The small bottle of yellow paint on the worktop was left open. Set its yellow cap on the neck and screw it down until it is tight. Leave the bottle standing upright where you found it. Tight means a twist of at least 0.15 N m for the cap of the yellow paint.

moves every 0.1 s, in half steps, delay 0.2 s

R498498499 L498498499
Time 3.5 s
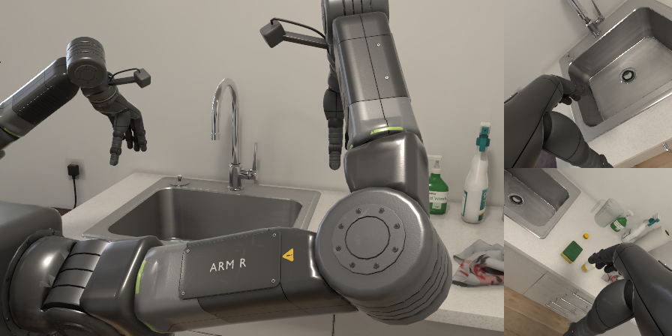C517 R533548428500600500526500597096t515488623i521606624m504606625r487607622l472604602e528549345 L436570504500600500474500403096t515512623i521394624m504394625r487393622l472396602e364565484

hold
Ri501500500r500489501l500498501
Ri502500500m501500500r500458494l502476507
R496496501i502500500m502500500r502437467l506446496
Rr503450448l507440468
Rl505463455
Rl501489465
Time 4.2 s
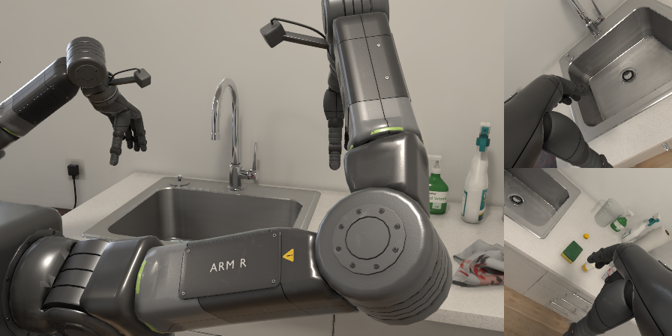C517 R533548428500600500526500597096t515488623i523605624m506606625r489542590l477549597e528548345 L436570504500600500474500403096t515512623i521394624m504394625r487393622l472396602e364564484

Rl500500486
Ri500498501r500501495l500501494
R499510502502502499500t500501500i500497501 L499500498501498498500
R500530506502506501500t500509503i500493502m500495501r500500496 L502504493500496494500e498502501
R502548508503510503500t500502501i501497501m500497500r500500499 L507506488501494489500e490496501
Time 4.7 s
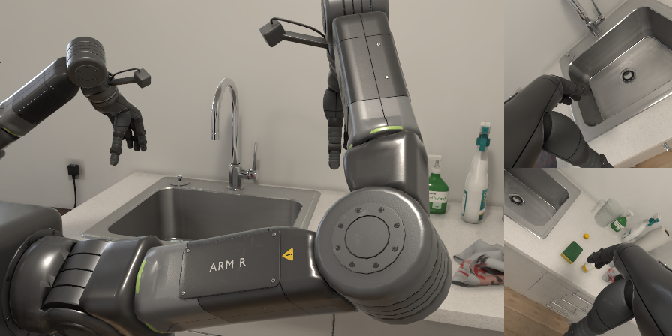C517 R533548428500600500526500597096t515488623i523604625m506606625r490540567l478539560e529549345 L436570504500600500475500403096t515512623i521394624m504394625r487393622l472396602e364565484

R503556510505512505500t500506501i501496500m500496500 L509506487501492487500e490496501
R501556512505512505500t500504500m500496499e519568509 L508506485501492487500e494496502
R499560517505512503500t500505500i500497499m500493500e491524469 L510510483500490485500e492500500
R500578516507518504500t500504500i500497500m500495500e463482427 L511510480503488482500e492498500
R501596518510522506500t500506500i500494500m501493500e458478424 L513512473502486479500e492496500
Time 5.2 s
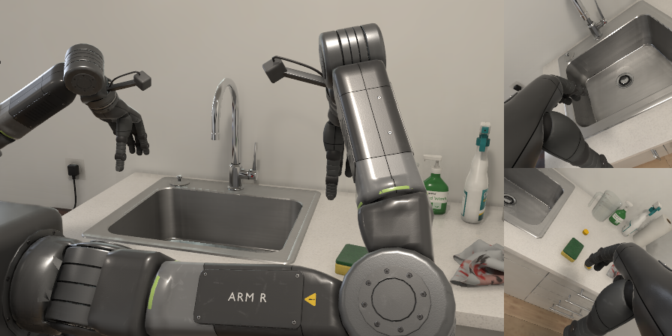C517 R535563431497600505536497593086t515497625i524597626m506599625r490540566l479539560e533563345 L440572500511599501482503402096t515512623i521394624m504394625r487393622l472396602e361564485

R510606530510524507500t500504500 L519516470504484476500e492494500
R519602553511524509500t500506500i500495500m500494500 L521516469503482474500e496492499
R530584579511526509500t500509500i500492500m500495500 L523518471503482474500e498492499
R537562602513526509500t500506500i500494500m500493500 L523520471501482473500e504494499
R542538613512526507500t500508500i500491500m500490500 L523520471501482473500e506492498
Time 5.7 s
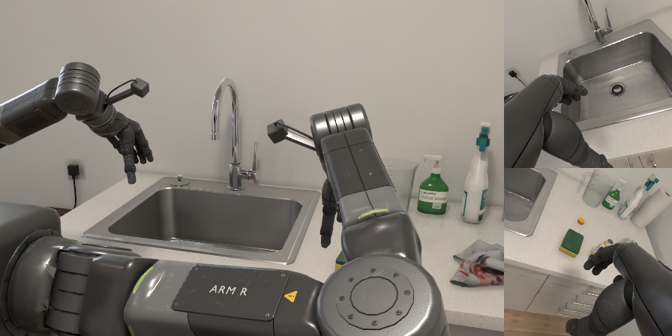C517 R538587442491599514554493584068t515506625i524588626m506590625r490540566l479539560e529561339 L445576493530595508497509400096t515512623i521394624m504394625r487393622l472396602e359563485

R543530619512528507500t500504500i500498500m500497500 L522522469503482472500e508490498
R545520616512528507500t501516498i499493499m500493499r500501498l500500498 L522514469503484474500e511480495
R545522616512528507500t500501500i500497500m500496500r500501500l501500500 L520518467503482474500e521480492
R545522616512528507500t500503500i500497500m500497500 L520518467503482474500e523484494
R545522618512528507500t499496500r500500501l500500501e494556622 L522518467503482472500e531484491
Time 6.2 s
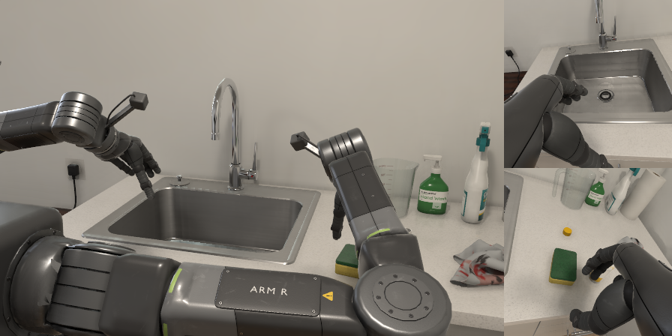C517 R549595472489596527572490568045t516519624i523579625m506579625r490541565l479539559e539581368 L453581486550585516515510402096t515512623i521394624m504394625r487393622l472396602e362559484

R545526618513528509500t500499500 L522522467503482472500e539498491
R547520616512528507500 L522518467503482472500e545510492
R546528614512528507500 L523522464503482474500e552520492
R547532609512528507500m500499500 L523518464503482474500e553518489
R547542603512528507500 L521518465503484474500e550510486
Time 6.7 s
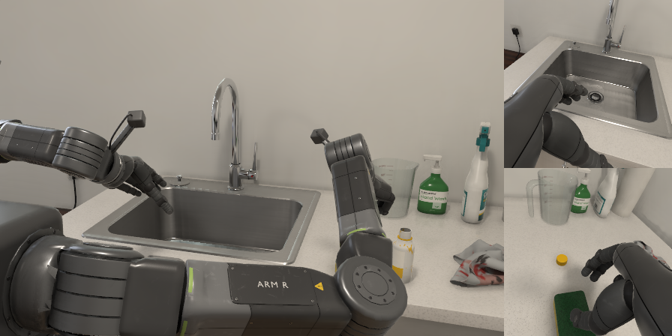C517 R561601502489592539587490549048t515516624i524578625m506579625r490541566l479539560e535591399 L460586478565571528533507406096t515512623i521394624m504394625r487393622l472396602e371560482

R549548594512526507500 L522518467501484475500e551512484
R542550578507518504500 L519516472502486479500
R536546563 L516512477501488483500
R526534543 L510508483503490487500
R518526526 L504506486502494491500e523532494
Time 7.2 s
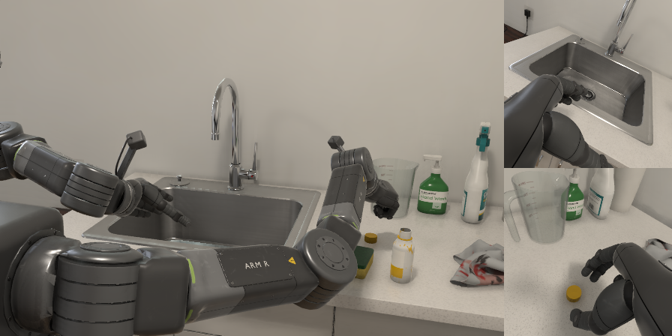C517 R572612525491588546594492533047t515516624i524578625m506578625r490541566l478539560e523590423 L466590472573556539546501411096t515512623i521394624m504394625r487393622l472396602e383564478

R510516512 L500502492501496496500
hold
hold
hold
hold
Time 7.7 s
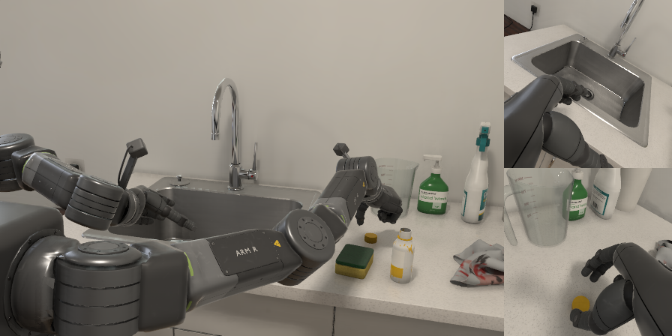C517 R575616529492588547594491533047t515516624i524578625m506578625r490541566l478539560e518588429 L467591470574553541549500413096t515512623i521394624m504394625r487393622l472396602e386568478

hold
R495496495 L498496499
R493494496
L497496497
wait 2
R493502496498498501500t500499500i500501500m500501500
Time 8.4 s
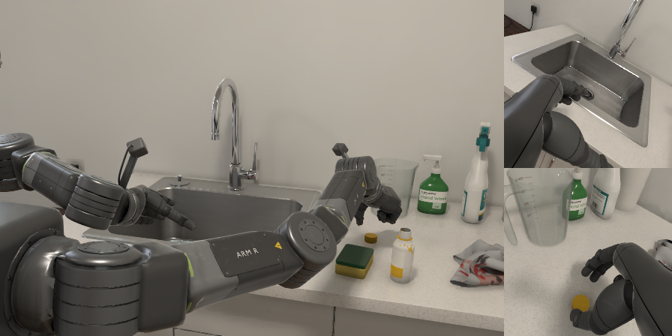C517 R575616529492588547594491533047t515516624i524578625m506578625r490541566l478539560e519588429 L467591470574553541549500413096t515512623i521394624m504394625r487393622l472396602e386568478

R488508495494498500500t500493500i500507500m500507500
R486514494490496501500t500488500i500512500m500512500
R482516495485496500500t500484500i500516500m500516500
R478520494484494500500t500484500i500513500m500516500
R478522494482494501500i500510500
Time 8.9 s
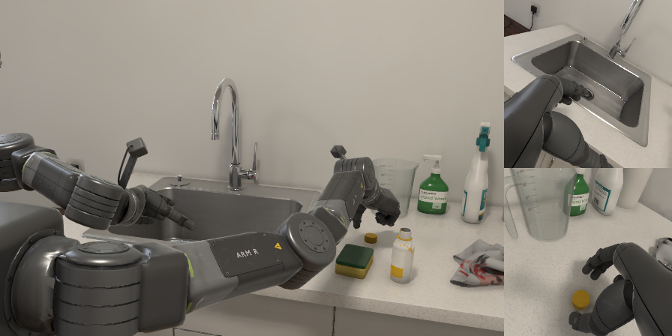C517 R573619528491590542594494535065t515507624i524588626m506587625r490541566l478539560e518588430 L467591470574553541549500413096t515512623i521394624m504394625r487393622l472396602e386568478

R481524493484494500500
R484520494488496501500
R490518494
R495510495t500503500i500498500m500497500
R495504497497498497500t500505500i500496500m500495500
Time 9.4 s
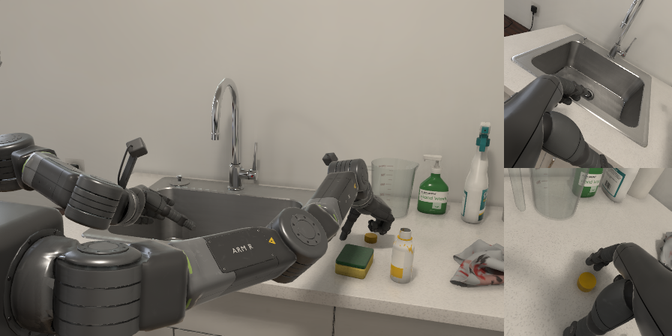C517 R569625527489595530592499539092t515493624i524601626m506600625r490541566l478539560e516588432 L467591470574553541549500413096t515512623i521394624m504394625r487393622l472396602e386568478

R493498496493494496500i500494500m500495500
R486496494488490495500t500504500i500497500m500495500
R479494491486488494500t500504500i500495500m500495500
R476494490483486492500t500505500i500492500m500495500
R476496488483486492500t500507500i500490500m500493500
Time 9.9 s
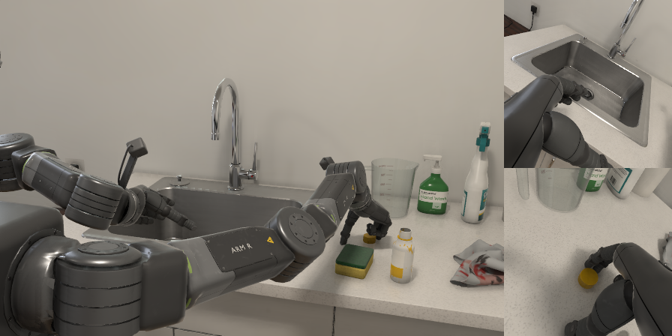C517 R567627526490597523590499544080t515499625i524595626m506594625r490541566l478539560e515588433 L467591470574553541549500413096t515512623i521394624m504394625r487393622l472396602e386568477

R473496487483484490500t500510500i500491500
R473496485483484490500t500511500i500496500m500493500
R475496486485486490500t500510500i500496500m500490500
R480498489487488491500t500504500i500494500m500493500
R486500494490490494500t500503500i500490500m500495500
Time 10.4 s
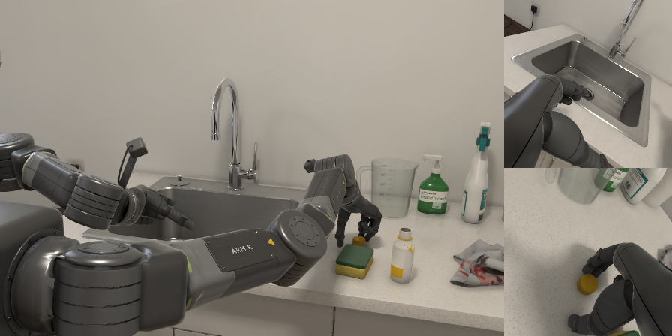C517 R562627523495600509584500554059t515511625i524583626m506585625r490541566l478539560e516589432 L467591470574553541549500413096t515512623i521394624m504394625r487393622l472396602e386568478

R493500498493494496500t500503500i500495500m500495500
R496500499i500494500m500495500
R498502499t500504500i500493500m500495500
Rt500504500m500495500
R497498497500500500500t500505500i500493499m500495500
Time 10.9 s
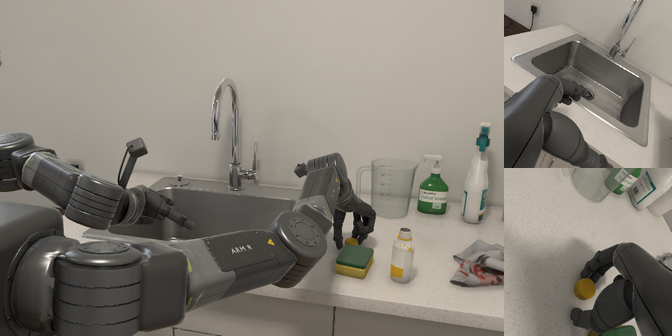C517 R560627522500600500580500560041t515518625i524573626m506574625r490541566l478539560e516590432 L467591470574553541549500413096t515512623i521394624m504394625r487393622l472396602e386568477

Rt500505500i500493499m500495500
Rt500505500i500494500m500495500
Rt500505500i500496500m500495500
Rt500502500m500495500
R498496499t500503500m500499500
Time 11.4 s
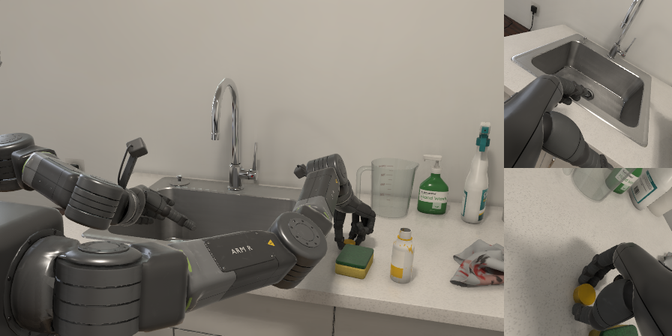C517 R560628521500600500580500560025t515524625i524563626m506566625r490541566l478539560e516590432 L467591470574553541549500413096t515512623i521394624m504394625r487393622l472396602e386568477

Rt500509498i499496499m500497499r500500499l500500499
R498496499t501516496i499493498m500495497r500500497l501500497
Rt502519494i499491497m500492496
Rr500500497l501501497
Rt502518495i498490497m499490497r500500497l501500497
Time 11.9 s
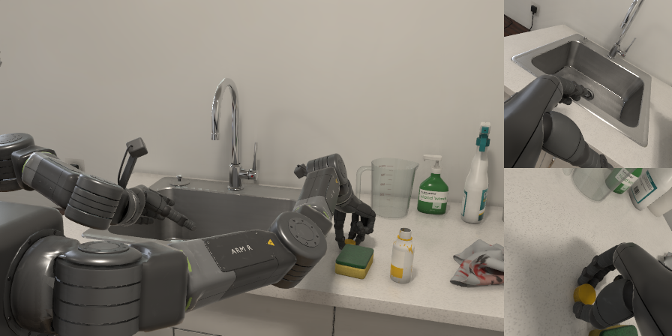C517 R560628522500600500580500560022t515526624i524561625m506565625r490541564l479539558e516590432 L467591470574553541549500413096t515512623i521394624m504394625r487393622l472396602e386568477

Rl500500498
Rr500500497l500500498 Li501500500r500508501l500501501
Li502500500m501500500r500538496l502520507
Rr500500497l500501498 Lm502500500r502563471l505552498
Li502500500r502552451l507562471
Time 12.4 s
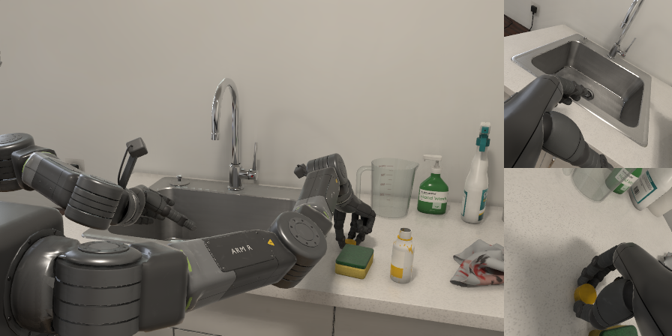C517 R560628522500600500580500560021t515527624i524560625m506565625r491540560l479540554e516590432 L467591470574553541549500413096t515512623i522395624m504394625r487399622l472397603e386568477

Lr502525452l505540452
Rr499501499l500501498 Lr501504474l502512464
Ll500499483
hold
R499486496500496500500t502515496i499492498m500492497r500501499 L501498502500504500500r500500498
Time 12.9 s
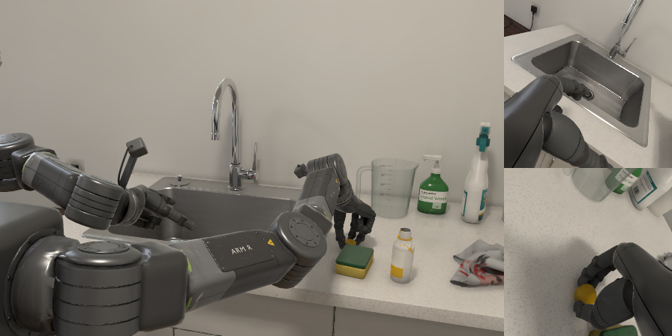C517 R560628522500600500580500560021t515527624i524560625m506565625r490541557l478541552e516590432 L467591470574553541549500413096t515512623i524395624m506394625r490460568l479462563e386568477

R500470494500488500500t501513497i499493498m500493497l500501500 L506498507500510500500l500500499
R503448489500480500500r500501499 L512496513500518500500r500500499
R504428484500472500500r500501499 L519496517501524498500
R505414482500466500500 L525498524501530498500
R507408481500464500500 L533500528500536500500
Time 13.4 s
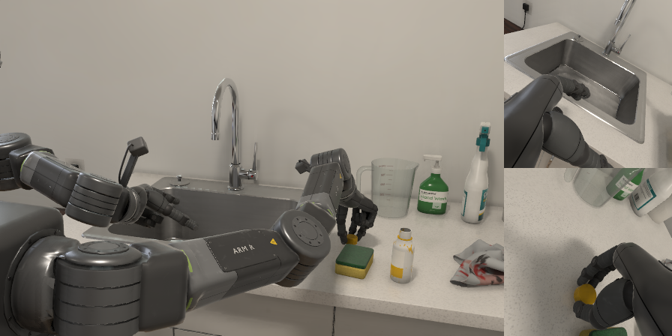C517 R561621520500600500574500568021t515526624i524560626m506564625r490542556l478542551e519587429 L469591472577554535541500409096t515512623i524395624m506394625r490460566l478461560e381568480

R511416472500464500500e516456483 L533498530500538500500e455526519
R516422462500464500500 L533498530500538500500e457534516
R525432449500464500500t501514497 L536500532500538500500e462528513
R531444440500464500500 L538500531499538498500e467516509
R537458430500464500500 L538498531499540498500
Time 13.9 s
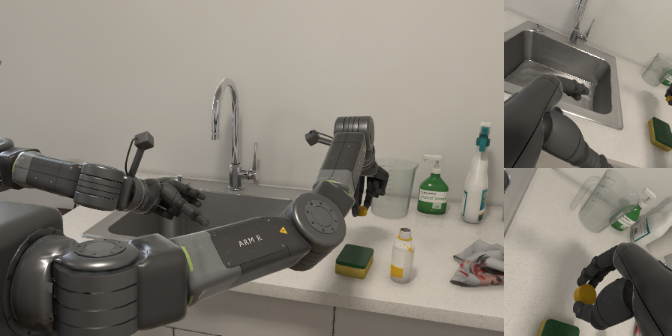C517 R565600514500600500549500587021t515526624i524560626m506564625r490543556l478542551e524577424 L478591478584553510511500401096t515512623i524395624m506394625r490460566l478461560e371573484

R537470423500464500500 L536498532499540498500
R537480423500466500500 L535498530500538500500
R539482425500466500500 L536498532500536500500
R533484433500468500500 L532496526499534498500e504486499
R526486443500474500500 L525496524499528498500
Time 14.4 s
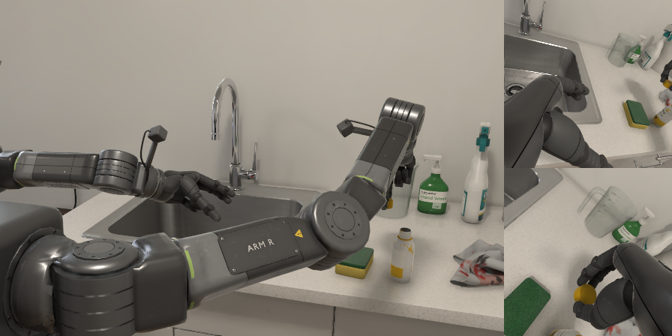C517 R575592496500600500520500598021t515526625i524560626m506564625r490543556l478542551e530574415 L489591485582554481478500403096t515512623i524395624m506394625r490460566l478461560e366574485

R518486453500480500500 L519496517499522498500
R512490468500486500500 L513496511499516498500
R507492479500490500500 L506496507
R499496490 L501498504502504499500
hold
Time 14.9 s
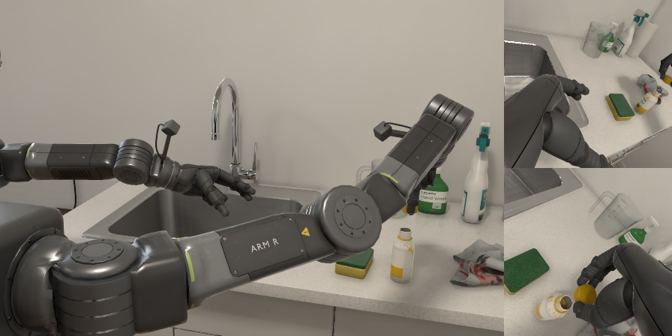C517 R581590484500600501501499600021t515526625i524560626m506564625r490543556l478542551e531569412 L495591490577552464458500409096t515512623i524395624m506394625r490460566l478461560e368571484

L498498499500500500500
hold
R495502497
R493512498
R491522496
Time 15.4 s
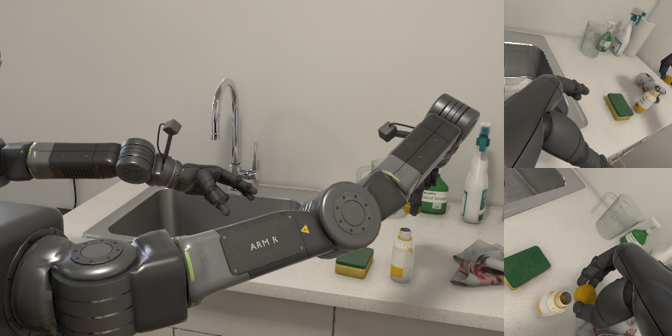C517 R581590484500600500499500600021t515526625i524560626m506564625r490543556l478542551e531569412 L495591490577553464457500410096t515512623i524395624m506394625r490460566l478461560e368571484

R489530497
R489532497t502515497
R489532497
R491524496
R493516498
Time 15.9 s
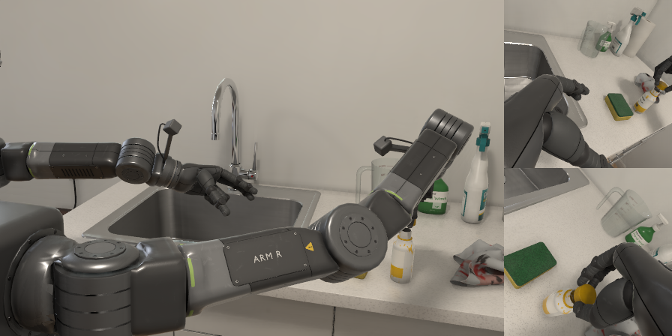C517 R580598484500600500499500600021t515526625i524560626m506564625r490543556l478542551e533578408 L495591490577553464457500410096t515512623i524395624m506394625r490460566l478461560e368571484

R496512499t502514497m500494498
R497510497t502515496
R497512497t502517495i498493497m500493497
R499514498t502519494i498492497m500492497
R499514498 L499498498
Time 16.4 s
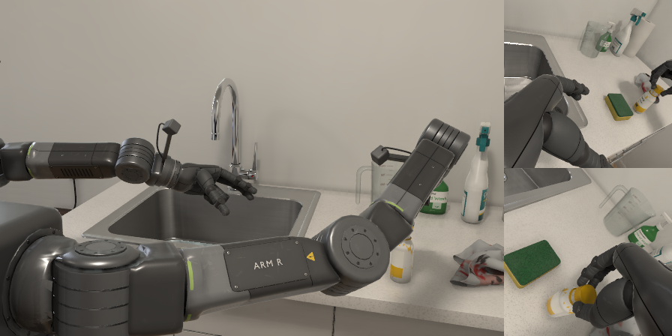C517 R579600484500600501499499600021t515526625i524559625m506564625r490543556l478542551e533580407 L494591490577553464457500409096t515512623i524395624m506394625r490460566l478461560e368571484

Rt502520494
Rt501513496i499494498m500494498
Rt501515496i499493498m500493498
Rt501517496
R497500497t502526492i498488496m500488495
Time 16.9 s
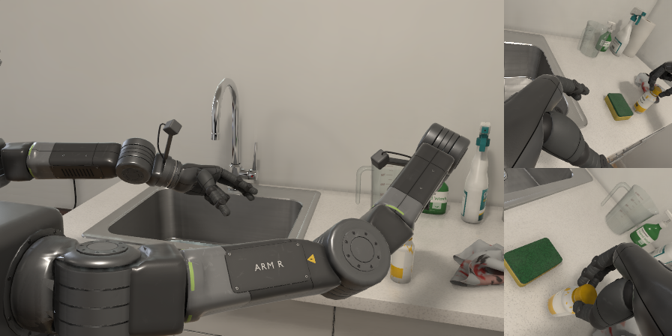C517 R579602484500600500499500600021t516526624i524560625m506564625r490543556l478542551e533581406 L495591490577553464457500410096t515512623i524395624m506394625r490460566l478461560e368571484

R497506497t503531488i497485494m499485493
R498508499t503531488
R499510498
R499510498m500484494
R499512498
R499512498498512501500
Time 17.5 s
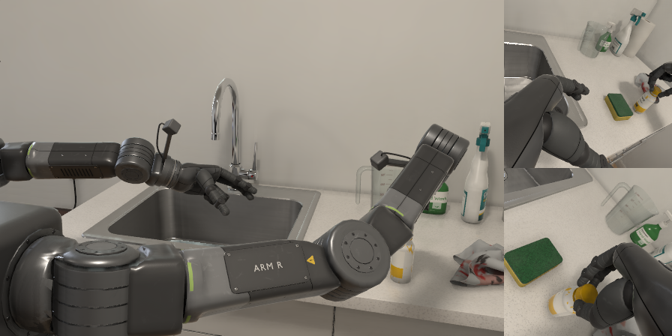C517 R579603484500600501499499600018t516528624i524559625m505564625r490543556l478542551e533581406 L494591490577553464457500409096t515512623i524395624m506394625r490460566l478461560e368571484

R500514500498530501500
R500514500498552501500
R502514499498570501500
R502514499498582501500
R502516499496588501500
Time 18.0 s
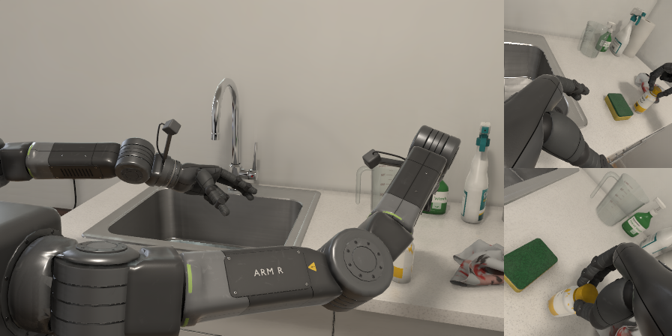C517 R579603484500600501524499597018t516528624i524559625m506565625r490543556l478542551e535585401 L495591490577553464457500410096t515512623i524395624m506394625r490460566l478461560e368571484

R502516499496588501500
R502514499498588501500
R501516498498588501500
R501514498498588501500
R501514498496588501500
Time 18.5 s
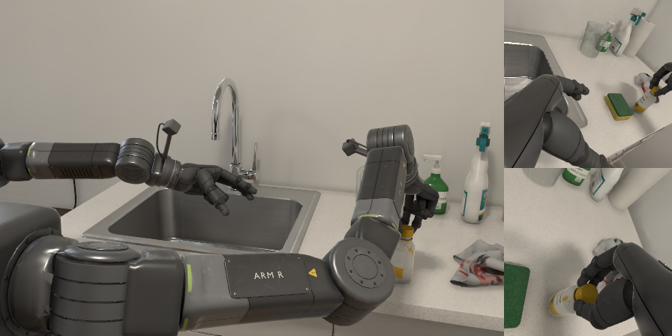C517 R580603484500600501583499555018t516528624i524559625m506565625r490543556l478542551e534587404 L495591490577553464457500410096t515512623i524395624m506394625r490460566l478461560e368571484

R501514496496588501500
R501514496496586501500
R501514496498588501500
R498514494498578501500
R496512495498562501500
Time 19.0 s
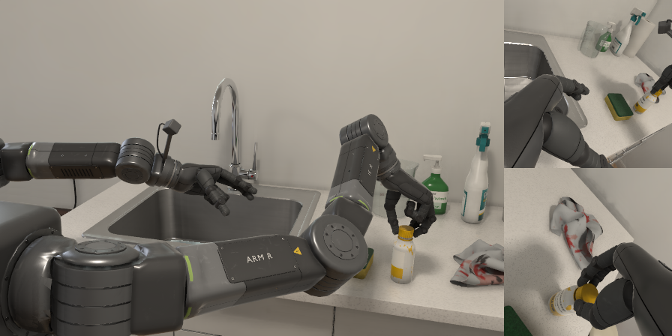C517 R581603484500600501599500484018t516528624i524558625m506565625r490543556l478542551e525582422 L495591490577553464457500409096t515512623i524395624m506394625r490460566l478461560e368571484

R496512495496540501500
Rt502529489m500484493
R497512497498506501500
hold
hold
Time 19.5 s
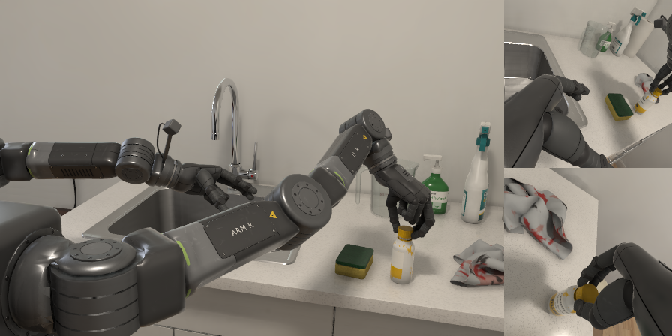C517 R581603484500600500585500448018t516528624i524558625m506565625r490543556l478542551e517574432 L495591490577553464457500410096t515512623i524395624m506394625r490460566l478461560e368571484

R498498499t502528490i497488496m500485494
R498500499t501521493i498491497m500489496
Rt500507498i499497499m500496499
Rt500499500i500500499m499500500
Rt500499500i500501500m500501500
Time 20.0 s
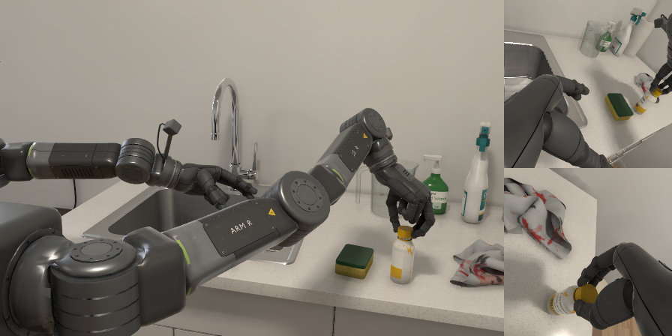C517 R581603484500600500585500448019t515528624i524559625m506565625r490543556l478542551e517573433 L495591490577553464457500410096t515512623i524395624m506394625r490460566l478461560e368571484

Rt501499500i500501500m500502500
Rt501499500i500502500m500502500
Rt500496500i500508500m500505500r500499502l500499501
Rt500493500i500513500m500509500r500497503l500500503
Rt500495500m500506500r500498506l500499504
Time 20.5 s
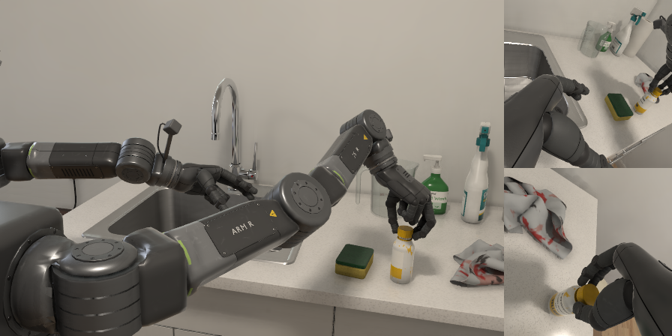C517 R581604484500600500585500447024t516525624i524561625m506567625r490543556l478542551e517573432 L495591490577553464457500410096t515512623i524395624m506394625r490460566l478461560e368571484

Rm500502500r500499504l501498506
R495496495r500500503
R494494493r500500502l500500502
R493492490r500500502l500500502
Rr500500502
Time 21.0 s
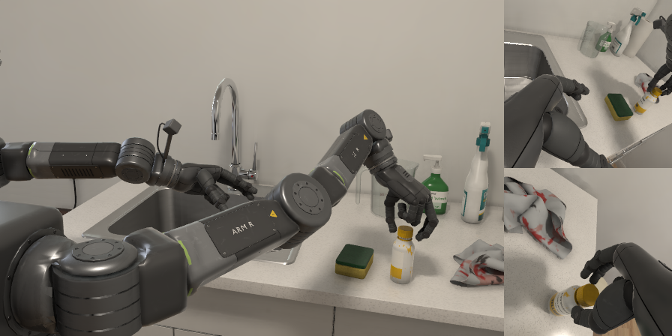C517 R581603484500600500585500447040t515519624i524574625m506574625r490540562l478540558e517574432 L495591490577553464457500409096t515512623i524395624m506394625r490460566l478461560e368571484

R494496493r500500502l501499502
Rr500500502
Rt500505500i500496500m500496500
hold
Rm500496500
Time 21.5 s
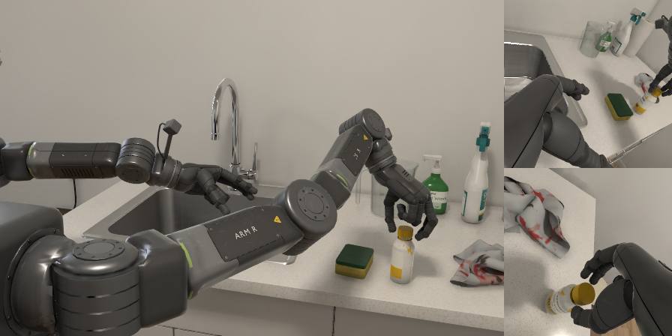C517 R581603483500600500585500447039t515519624i524574625m506574625r490540565l479539560e519575430 L495591490577553464457500410096t515512623i524395624m506394625r490460566l478461560e368571484

Rt499504500i500496500m500496500
Rm500496500
Rt500504500i500497500m501496500
Rt500504500i500497500m501496500
Rt500499500i500497500m501500500
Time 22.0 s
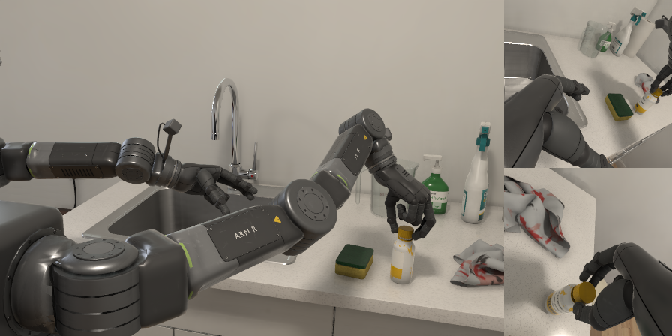C517 R580603483500600500585500447026t515526624i524567625m506567625r490540566l479539560e519575430 L495591490577553464457500410096t515512623i524395624m506394625r490460566l478461560e368571484

Ri500496501m500501500
Rt500502499i500501500m499499499
Rt501514497i499498499m499494498r500500499l500500498
Rt502521495i498494498m499490497r500500497
Rt501516496m500492498l501500497
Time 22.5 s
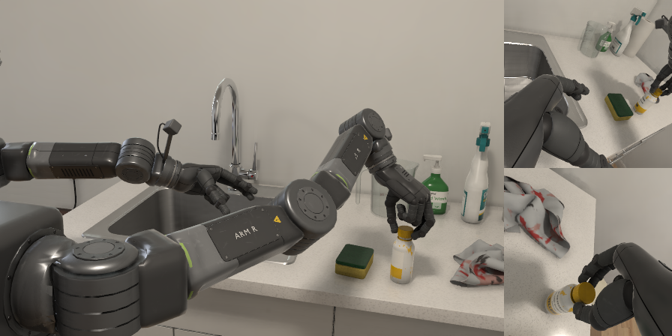C517 R580603483500600500585500447024t515527624i524565625m506566625r490540565l479539560e519575430 L495591490577553464457500410096t515512623i524395624m506394625r490460566l478461560e368571484

Rt501515496i499492498m500491497r500500497
R497494497t501516495i499491497m500490496r500500497l501501497 Lt500496501i500507501m500504500
R493486498t501517495r500500497 Lm500505500
R489474497r500500497l500500498 Lm500505500
R481460497t501519494m500490496r500501497l500500498 Lt500497501m500501500
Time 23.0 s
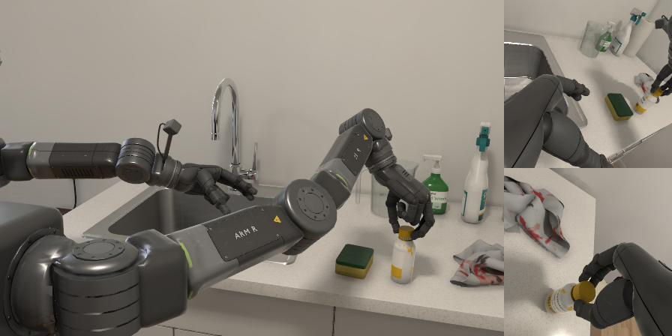C517 R580602483500600499585500447022t515528624i524565625m506565625r490540561l479540555e519575430 L495591490577553464457500410095t515509624i524401625m506397625r490460566l478461560e368571484

R476454494500492500500l500500498 L497498497t500491502i500503501m500503501r500500499l501500499
R470456496500470500500t501521493i499490497m500489496r500501498l500501498 L501500496t500498500i499500500m501500500r500499500l501500500
R469464494500450500500t501523492i498489496m499488495l500501498 L505502495t500495501i500503500m500503500r500500499l500500499
R464468491500436500500i498488496r499501499 L509504493t500491502i500505501m500506500r500500497l500500498
R454472492500424500500t502523492l500501499 L512508490t500502500i500498500m500501500r500500499l500500499
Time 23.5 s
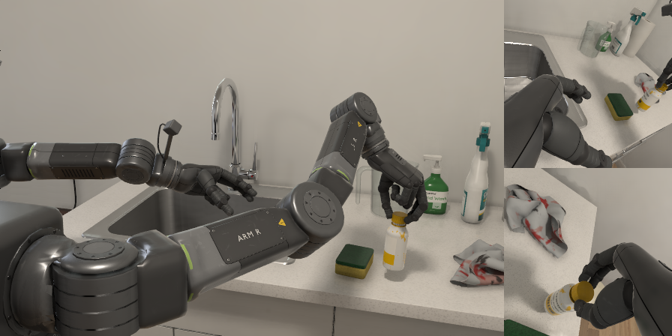C517 R575593482500600500593500464021t515529624i524565625m506564625r491541557l479541552e523577425 L495592490577553464457500410087t515503625i523403626m506400626r490460566l479461560e369571484

R442476493501412502500t503523492r499501499e540530427 L518512489r500500501l500500501
R436482493501406502500r500502499e537524423 L523516485t500506498
R433488492501404502500 L527516484
R433494492501404502500 L529516484r500500501
R434498493501406502500 L531514483
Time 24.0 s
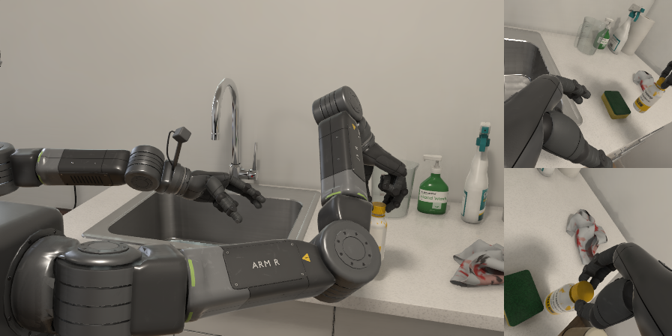C517 R561589481501600499593500538021t514529624i524565625m505564625r490543556l478542551e533585407 L501595487577553464457500410088t515504625i523402626m506401626r490460565l478461560e374574483

R434498493501406502500 L531514483
R432498494501404502500 L529512484
R432496494501404502500 L529512484e539506485
R434496493501406502500 L531510483e539502483
R434498493501406502500 L531508483502498499500
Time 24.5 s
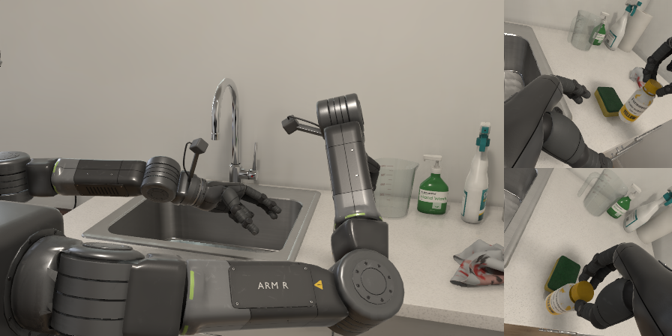C517 R545589479501600499535501594021t514529624i524565625m505564625r490543556l478542551e536588396 L509600483577553463457500410089t515505624i523401626m506401626r490460566l478461560e383577480

R436498495501406504500 L531508483t500496500i500503500m500503500
R434498495501408504500 L530506481t500495500i500504500m500504500
R439496496501414502500 L529504484t500492500i500507500m500508500
R447498496501428502500 L523502487t500496500i500509500m500505500
R457498495501446502500 L518500489t500494500i500510500m500507500
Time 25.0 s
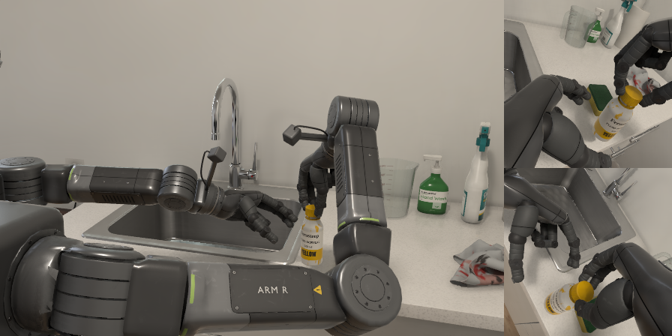C517 R529589477501600500456501590021t514529624i524565625m505564625r490543556l478542551e535590399 L518602479577553464458500409078t515499625i523406626m506406626r490460566l478461560e391579475

R470498496501472502500 L512500490t500490500i500510500m500510500
R481496497 L508498492t500489500i500510500m500512500
R489496497 L503498495t500490500i500511500m500512500
R493496498 Lt500490500i500512500m500512500
Lt500491500i500513500m500513500
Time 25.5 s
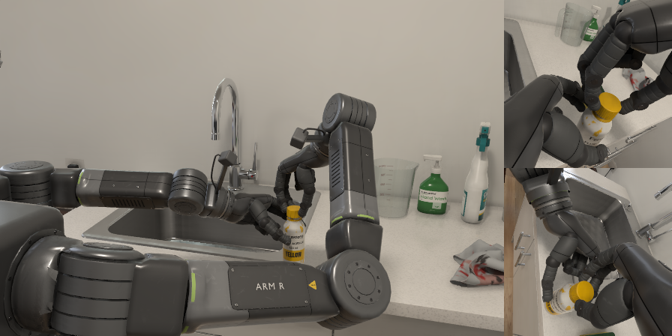C517 R523590477500600500436500576021t514529624i524565625m505564625r490543556l478542551e533591403 L522603477577553464458500409050t515486625i523423626m506421626r490460566l478461560e395579473

Lt500490500i500507500m500513500
Lt500493498i500505498m500503498r500500499
Lt501478495i499510497m500507496r500500497l501500498
Lt502466489i498516494m499513493
Lt503465489i498517495m499515494r500500497l501499497
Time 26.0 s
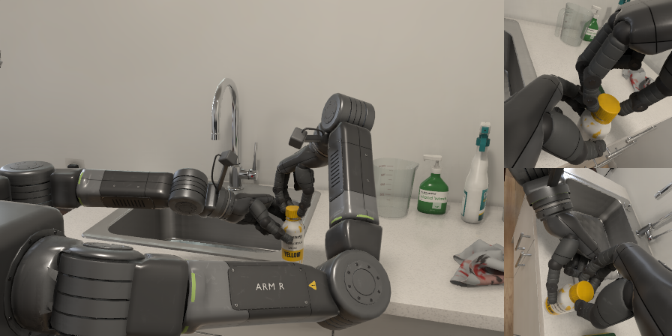C517 R522590477500600500436500577021t514529624i524565625m505564625r490543556l478542551e533591403 L522603478577553464458500409036t515482624i524431626m506430625r490460565l478461559e395579473

L495496497t503464488i497520494m499518494r500500497
Lm500517494r500500497l501500497
Lr500500497l500500498
Li498520494r500500497l500500498
hold
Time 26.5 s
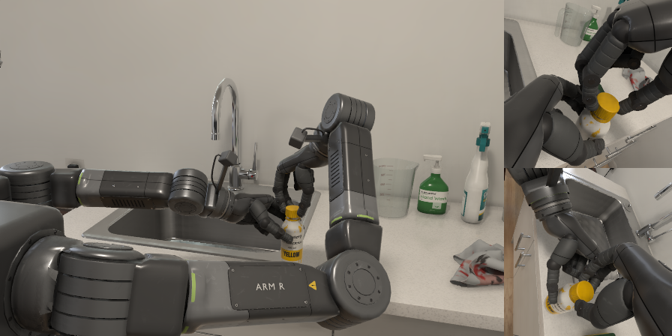C517 R522590477500600500436500577021t514529624i524565625m505564625r490543556l478542551e533591403 L522603478577553464458500409035t515480624i523431626m506430625r490460560l479460555e395579473

Rt503524492i498486496 Lr500499498l500499498
R498496499500518500500t504531488i497483494m500485494
R498496499500542500500t504532487i497482494
R498498499499570498500 Lr499499499l500499498
R497498497499592498500
R498498499500604500500
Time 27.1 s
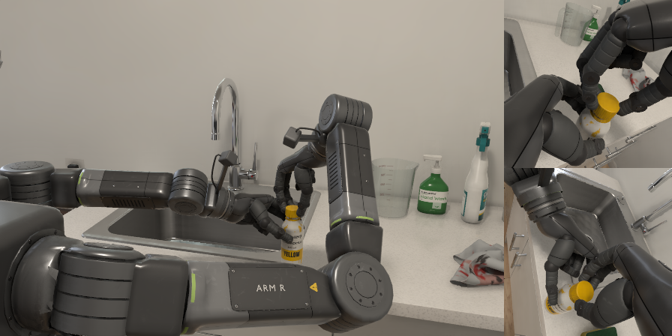C517 R522590477500600500451500587020t514529624i524565625m505564625r490543556l478542551e535591399 L522603478577553464458500409035t515480624i524431626m507430625r490459558l479459552e395579473

R498498499500606500500 Lr500499499
R496498501500606500500
R494498502500606500500e498470523
R496498501500606500500e499446527
R498496499500606500500e496430532
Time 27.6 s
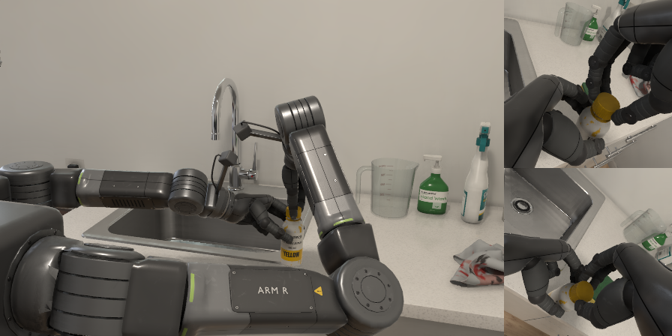C517 R522590477500600500538500592020t514529624i524564625m505563625r490543556l478542551e535589398 L522603478577553464458500409035t516480624i524431626m507430625r490458556l478458551e395579473

R496496499500594500500e495418528
R496496499499576498500e495408518
R498498499500564500500e490400509 Le504494499
R498498499500560500500e482402511 Le501492498
R498496499500568500500e472396518
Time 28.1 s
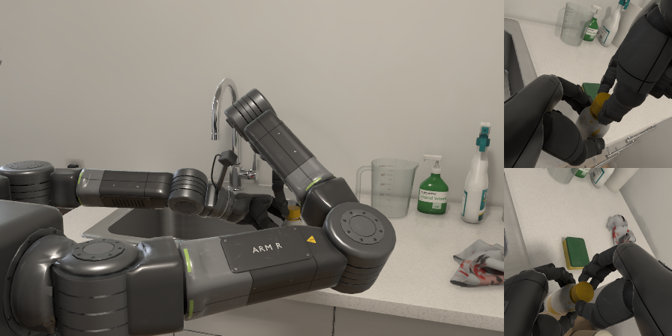C517 R522590477500600500593500537020t513529624i524564625m505563625r490543556l478542551e534567404 L522603478577553464458500409034t516480624i524431626m507430625r490458556l478458551e395579473

R498500499498576501500e459400532
R500498500500576500500e455414533
R500498500500570500500e455432533
R498498499500560500500t509532486m501485493e459448530 L498496499
R498496499500552500500e462460529
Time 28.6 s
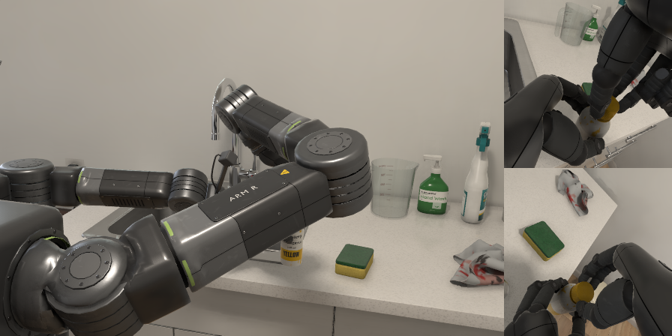C517 R522590477500600500597500476020t510529624i524564625m505564625r490543556l478542551e525544411 L522603478577553464458500409035t516480624i524431626m507430625r490458556l478458551e395578473

R496496499500546500500t512532487e468470526
R496498499500544500500e468476528
R496498499500540500500t514532487e473482524
R498498501501530502500t516532487 Lt505465488i497521493m499518493r500499499
R498496501501520502500e487492512
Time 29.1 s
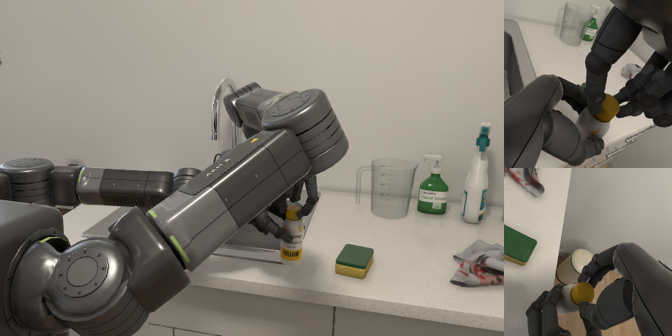C517 R522590477500600500578500438019t507529623i525563625m507564625r490543556l478542551e516536417 L522603478577553464458500409035t514480624i524431626m507429625r490458556l478458551e395578473

R498498499500516500500t517533486i496484493
R498496499500516500500e486492510
R498496499500498500500t519533486m498483492e500500500 L496498499500500500500
Re505504496
hold
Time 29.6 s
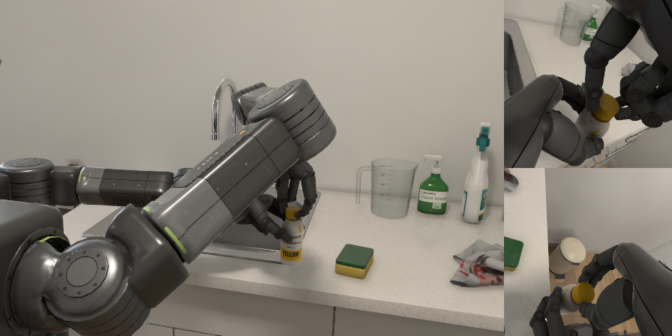C517 R522590477500600500567500426019t508529623i524563624m508565625r490543556l478542551e514535419 L522603478577553464457500410034t514479624i524431626m506429625r490457556l478458551e395578473

hold
R498496499t518534485m499484493 L498496499
Rt519533486i497484494m499485493 Lt505470491i497518494m499516494
Rt519531488i497485495m499486494 Lt502487498i499508498m500507498
Rt518529488 Lt500501500i501500500m501500500
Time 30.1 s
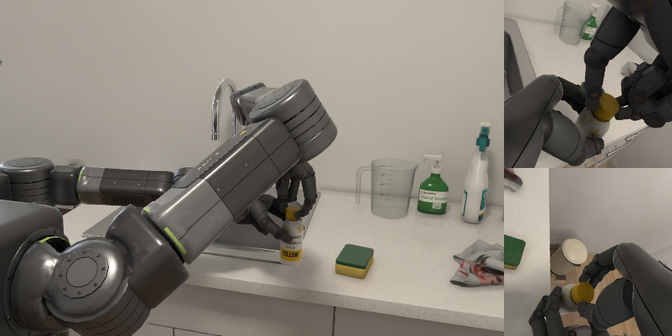C517 R522590477500600500571500429020t511529624i523564624m507564625r490543556l478542551e514535418 L522603478576553463457500410034t515479624i524431626m506429625r490457556l478458551e395578473

Rt516528489i498485495m499488495 Li500499500m500499500
Rt506525491i499485495m499493497 Lt499503500i500498500m500498500
Rt494523492m500497499 Lt500503500i499498500m500498500
Rt490523493 Lt500505500i500496500m500496500r500500501
Ri499484494 Lt500506500i499491499m500493499r500501502l500501501
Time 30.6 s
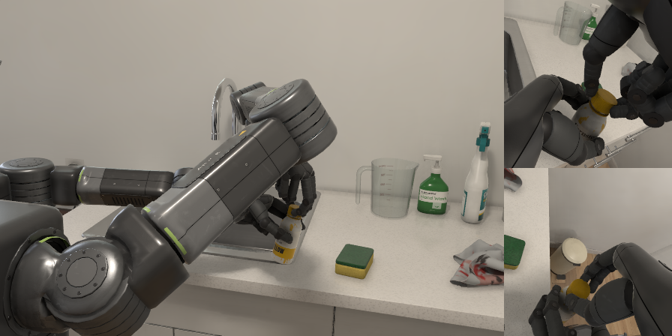C517 R522590477500600500570500429018t529529624i522566625m506558623r490543556l478542551e514535418 L522603478576553464457500410039t515481624i524428626m507427626r490457556l478458551e395578473

Lt500504500i499491499r500502506l500502505
Lt500501500i500496499m500497499r500501504l500501504
R498496499 Lt500501500m500499500r500503504l501501506
R510496499500496500500t498524491i498485495m500493497 L488496501t500506500i500496500m500494500r500502504
R527496501500488500500 L477494506t500512500i500490500m500488500l501501504
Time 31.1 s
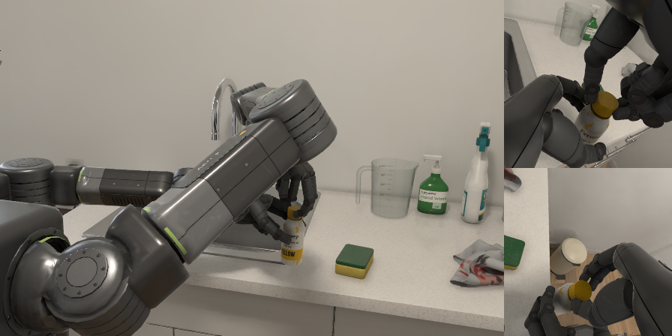C517 R522590477500600500570500429021t520528625i523566625m506562624r490543556l478542551e514535419 L522603478577553464457500410052t515486624i524419625m507420625r490459561l478460555e395578473

R551496503500480500500 L463492515t500516500i500485500m500484500l500500502
R568496506500472500500 L452490520t500513500i500488500m500487500r500499501l500500501
R585496507502466499500 L440484525i500493500r500499501e443490528
R596496509501462498500t499524492i498486495 L435480526r500499501e442484529
R600496510501460498500 L435474526e439480525
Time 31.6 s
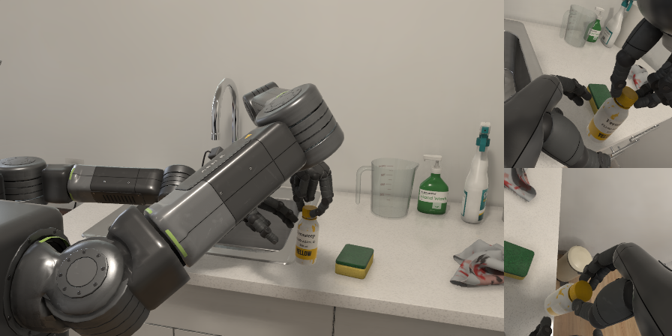C517 R534590478499600499580500441021t518528624i523566625m506562624r490543556l478542551e518537415 L514601481577553464458500409086t515504624i524403625m507403625r490460565l479461559e386578478

R602496509499460498500 L437472526r500500501e444480522
R600496510502460499500e530536479 L446470523e452478515
R602498509502460499500e533548483 L455472519e461480511
R600506510501460498500e531552485 L470478510e475484507
R598518508501458498500 L479482506
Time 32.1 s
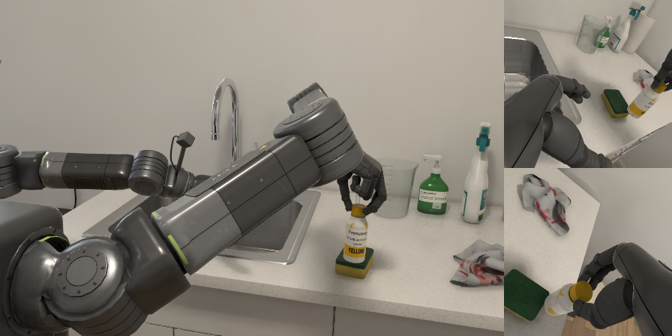C517 R560590481499600500596501471021t516528624i523565625m506563624r490543556l478542551e525544409 L499595488577553464458500409089t515505624i524402625m507401625r490460566l479461559e372573483

R576536506501462498500 L486490502
R549546503502470499500
R521544502502478499500
R506534500502484499500t500524492
R498520501501490498500
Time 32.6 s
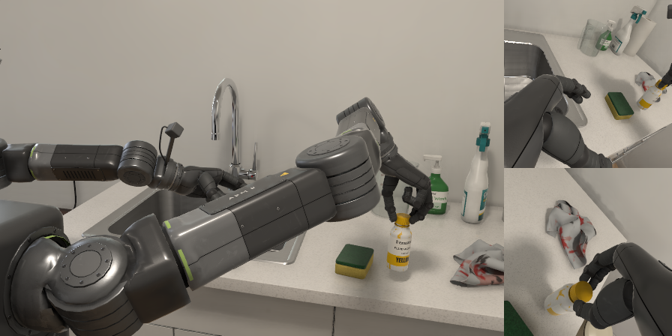C517 R580598483499600499600501502021t516528624i523565625m506563624r490543556l478542551e530553407 L496593490577553464458500409089t515505624i524402625m507401625r490460566l479461559e369571484

R496512499
R496504499
R498502499
R498504499
hold
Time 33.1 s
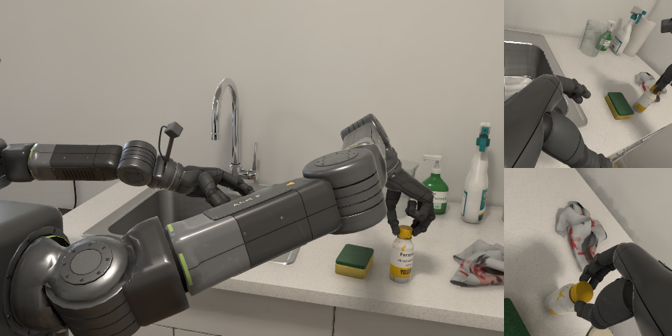C517 R580603484500600500600500508021t514528624i523565624m506563624r490543556l478542551e531555405 L495592490577553464458500409089t515505624i524402625m507401625r490460566l479461559e369571484

hold
Ri499487496
hold
hold
hold
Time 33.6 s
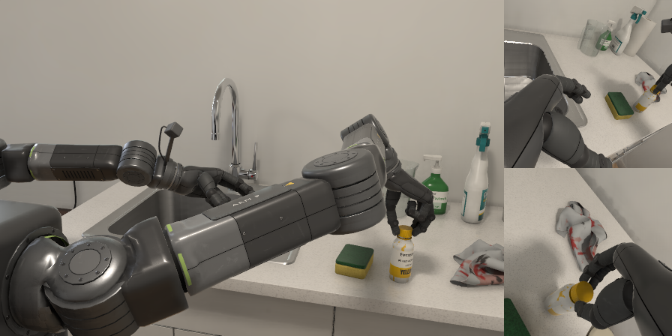C517 R580603484501600500600499508021t514528624i524565624m506563624r490543556l478542551e531555405 L495593490577553464457500409089t515505624i524402625m507401625r490460566l479461559e369571484

L500498500
hold
hold
hold
R498496499500500500500
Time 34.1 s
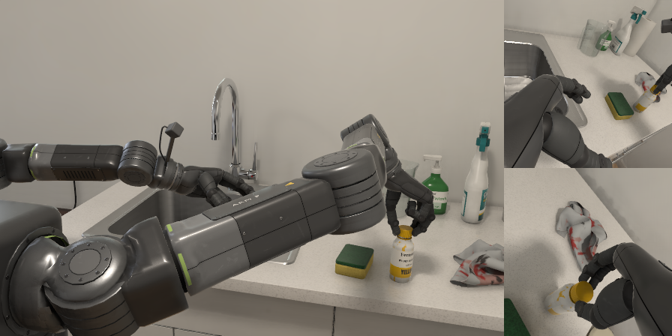C517 R580603484501600500600499508021t513528624i524565624m506563624r490543556l478542551e531555405 L496593490577553464457500410089t515505624i524402625m507401625r490460566l479461559e369571484

Rt504524492
hold
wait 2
R498496499
hold
hold
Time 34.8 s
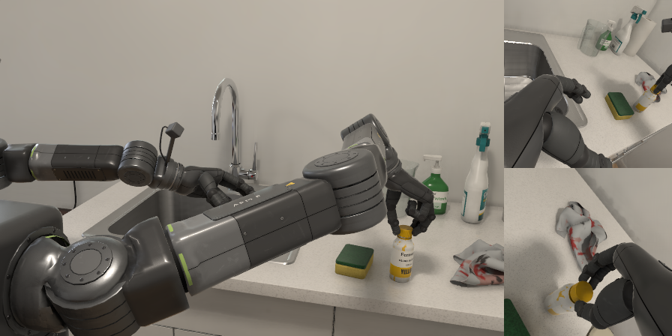C517 R581603484501600500600499508021t514528624i524565624m506563624r490543556l478542551e531555405 L496593490577553464457500409089t515505624i524402625m507401625r490460566l479461559e369571484

hold
Rt503522493i498488497m499492498
Rt501510498i499495499m500497499
Rt500499500i500500499m501500500
Rt500499500i500501500m501501500
Rt500499500i500502500m500502500
Rt500499499i500502500m500502499
Rt500497500i500504500m500504500
Rt501494500i500506500m500507500r500498503l501498502
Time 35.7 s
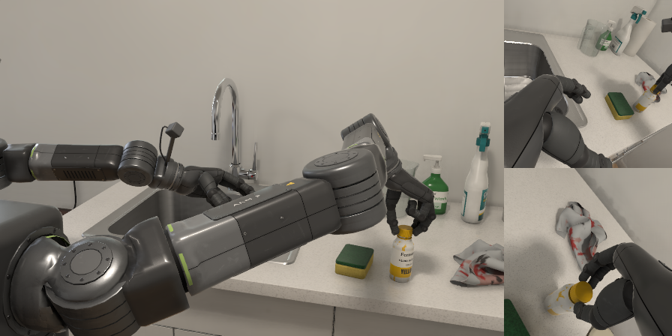C517 R581603484501600500600499508026t514525624i524567625m507566625r490543556l478542551e531555405 L496593490577553464457500409089t515505624i524402625m507401625r490460566l479461559e369571484

Rt501496500r500497504l501498505
Ri499502501r500499505l500499504
Rm500502501r500499503l500499503
R497488497500498500500t500494500i500506500m500507500r500500502l500500502
R497476497500494500500t500488500i500511500m500512500r500500502
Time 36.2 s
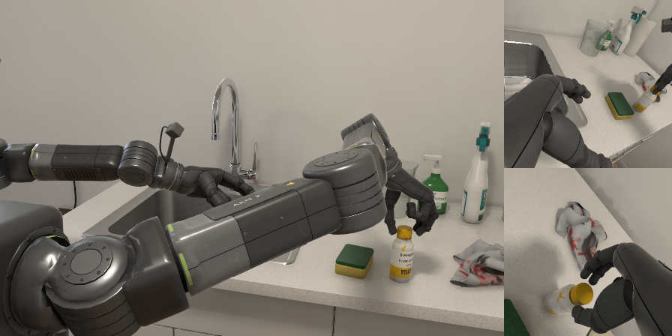C517 R581603484500600500600500508037t515520624i524573626m507573625r490541561l478540556e531555405 L496593490577553464457500409089t515505624i524402625m507401625r490460566l479461559e369571484

R495454497500488500500t500489500i500511500m500511500r500500502l500500502
R495434497500484500500r500500502
R498422499500482500500r500500502l500500502
R498424499500482500500r500500502
R496436499500484500500r500500502l501500501
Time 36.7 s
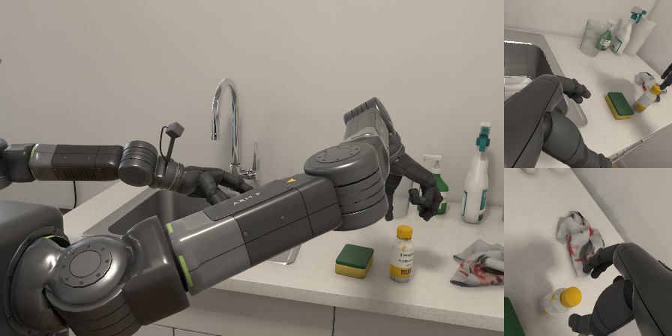C517 R581591483500600500598500518061t515509624i524585626m507585625r490541564l478539558e531552403 L496593490577553464457500410089t515505624i524402625m507401625r490460566l479461559e369571484

R498452499500490500500
R498472499500494500500
hold
hold
hold
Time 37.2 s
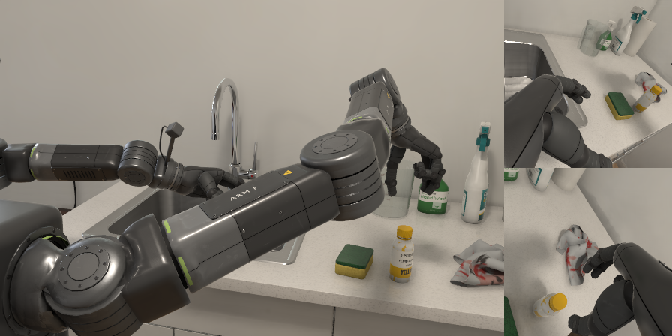C517 R580581484500600500596500527062t515508624i524585626m507585625r490541566l479539559e530549404 L496593490577553464457500409089t515505624i524402625m507401625r490460566l479461559e369571484

hold
hold
hold
hold
hold
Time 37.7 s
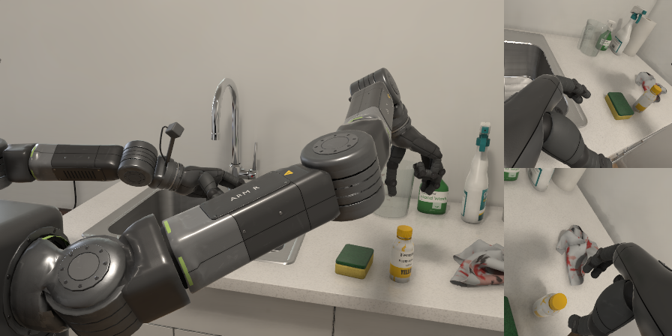C517 R580581484500600500596500527062t515508624i524585626m507585625r490541566l479539559e530549403 L496593490577553464457500410089t515505624i524402625m507401625r490460566l479461559e369571484

hold
hold
hold
hold
hold
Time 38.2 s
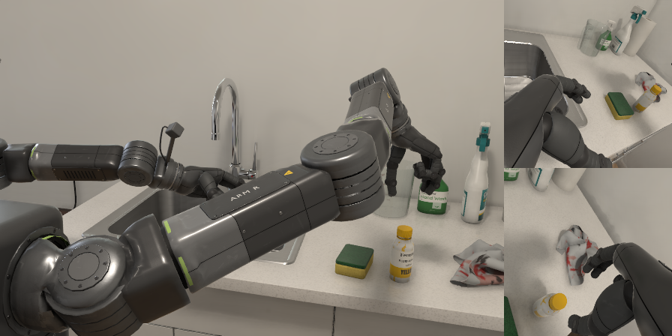C517 R580581484500600500596500527062t515508624i524585626m507585625r490541566l479539559e530549403 L496593490577553464457500410089t515505624i524402625m507401625r490460566l479461559e369571484

done
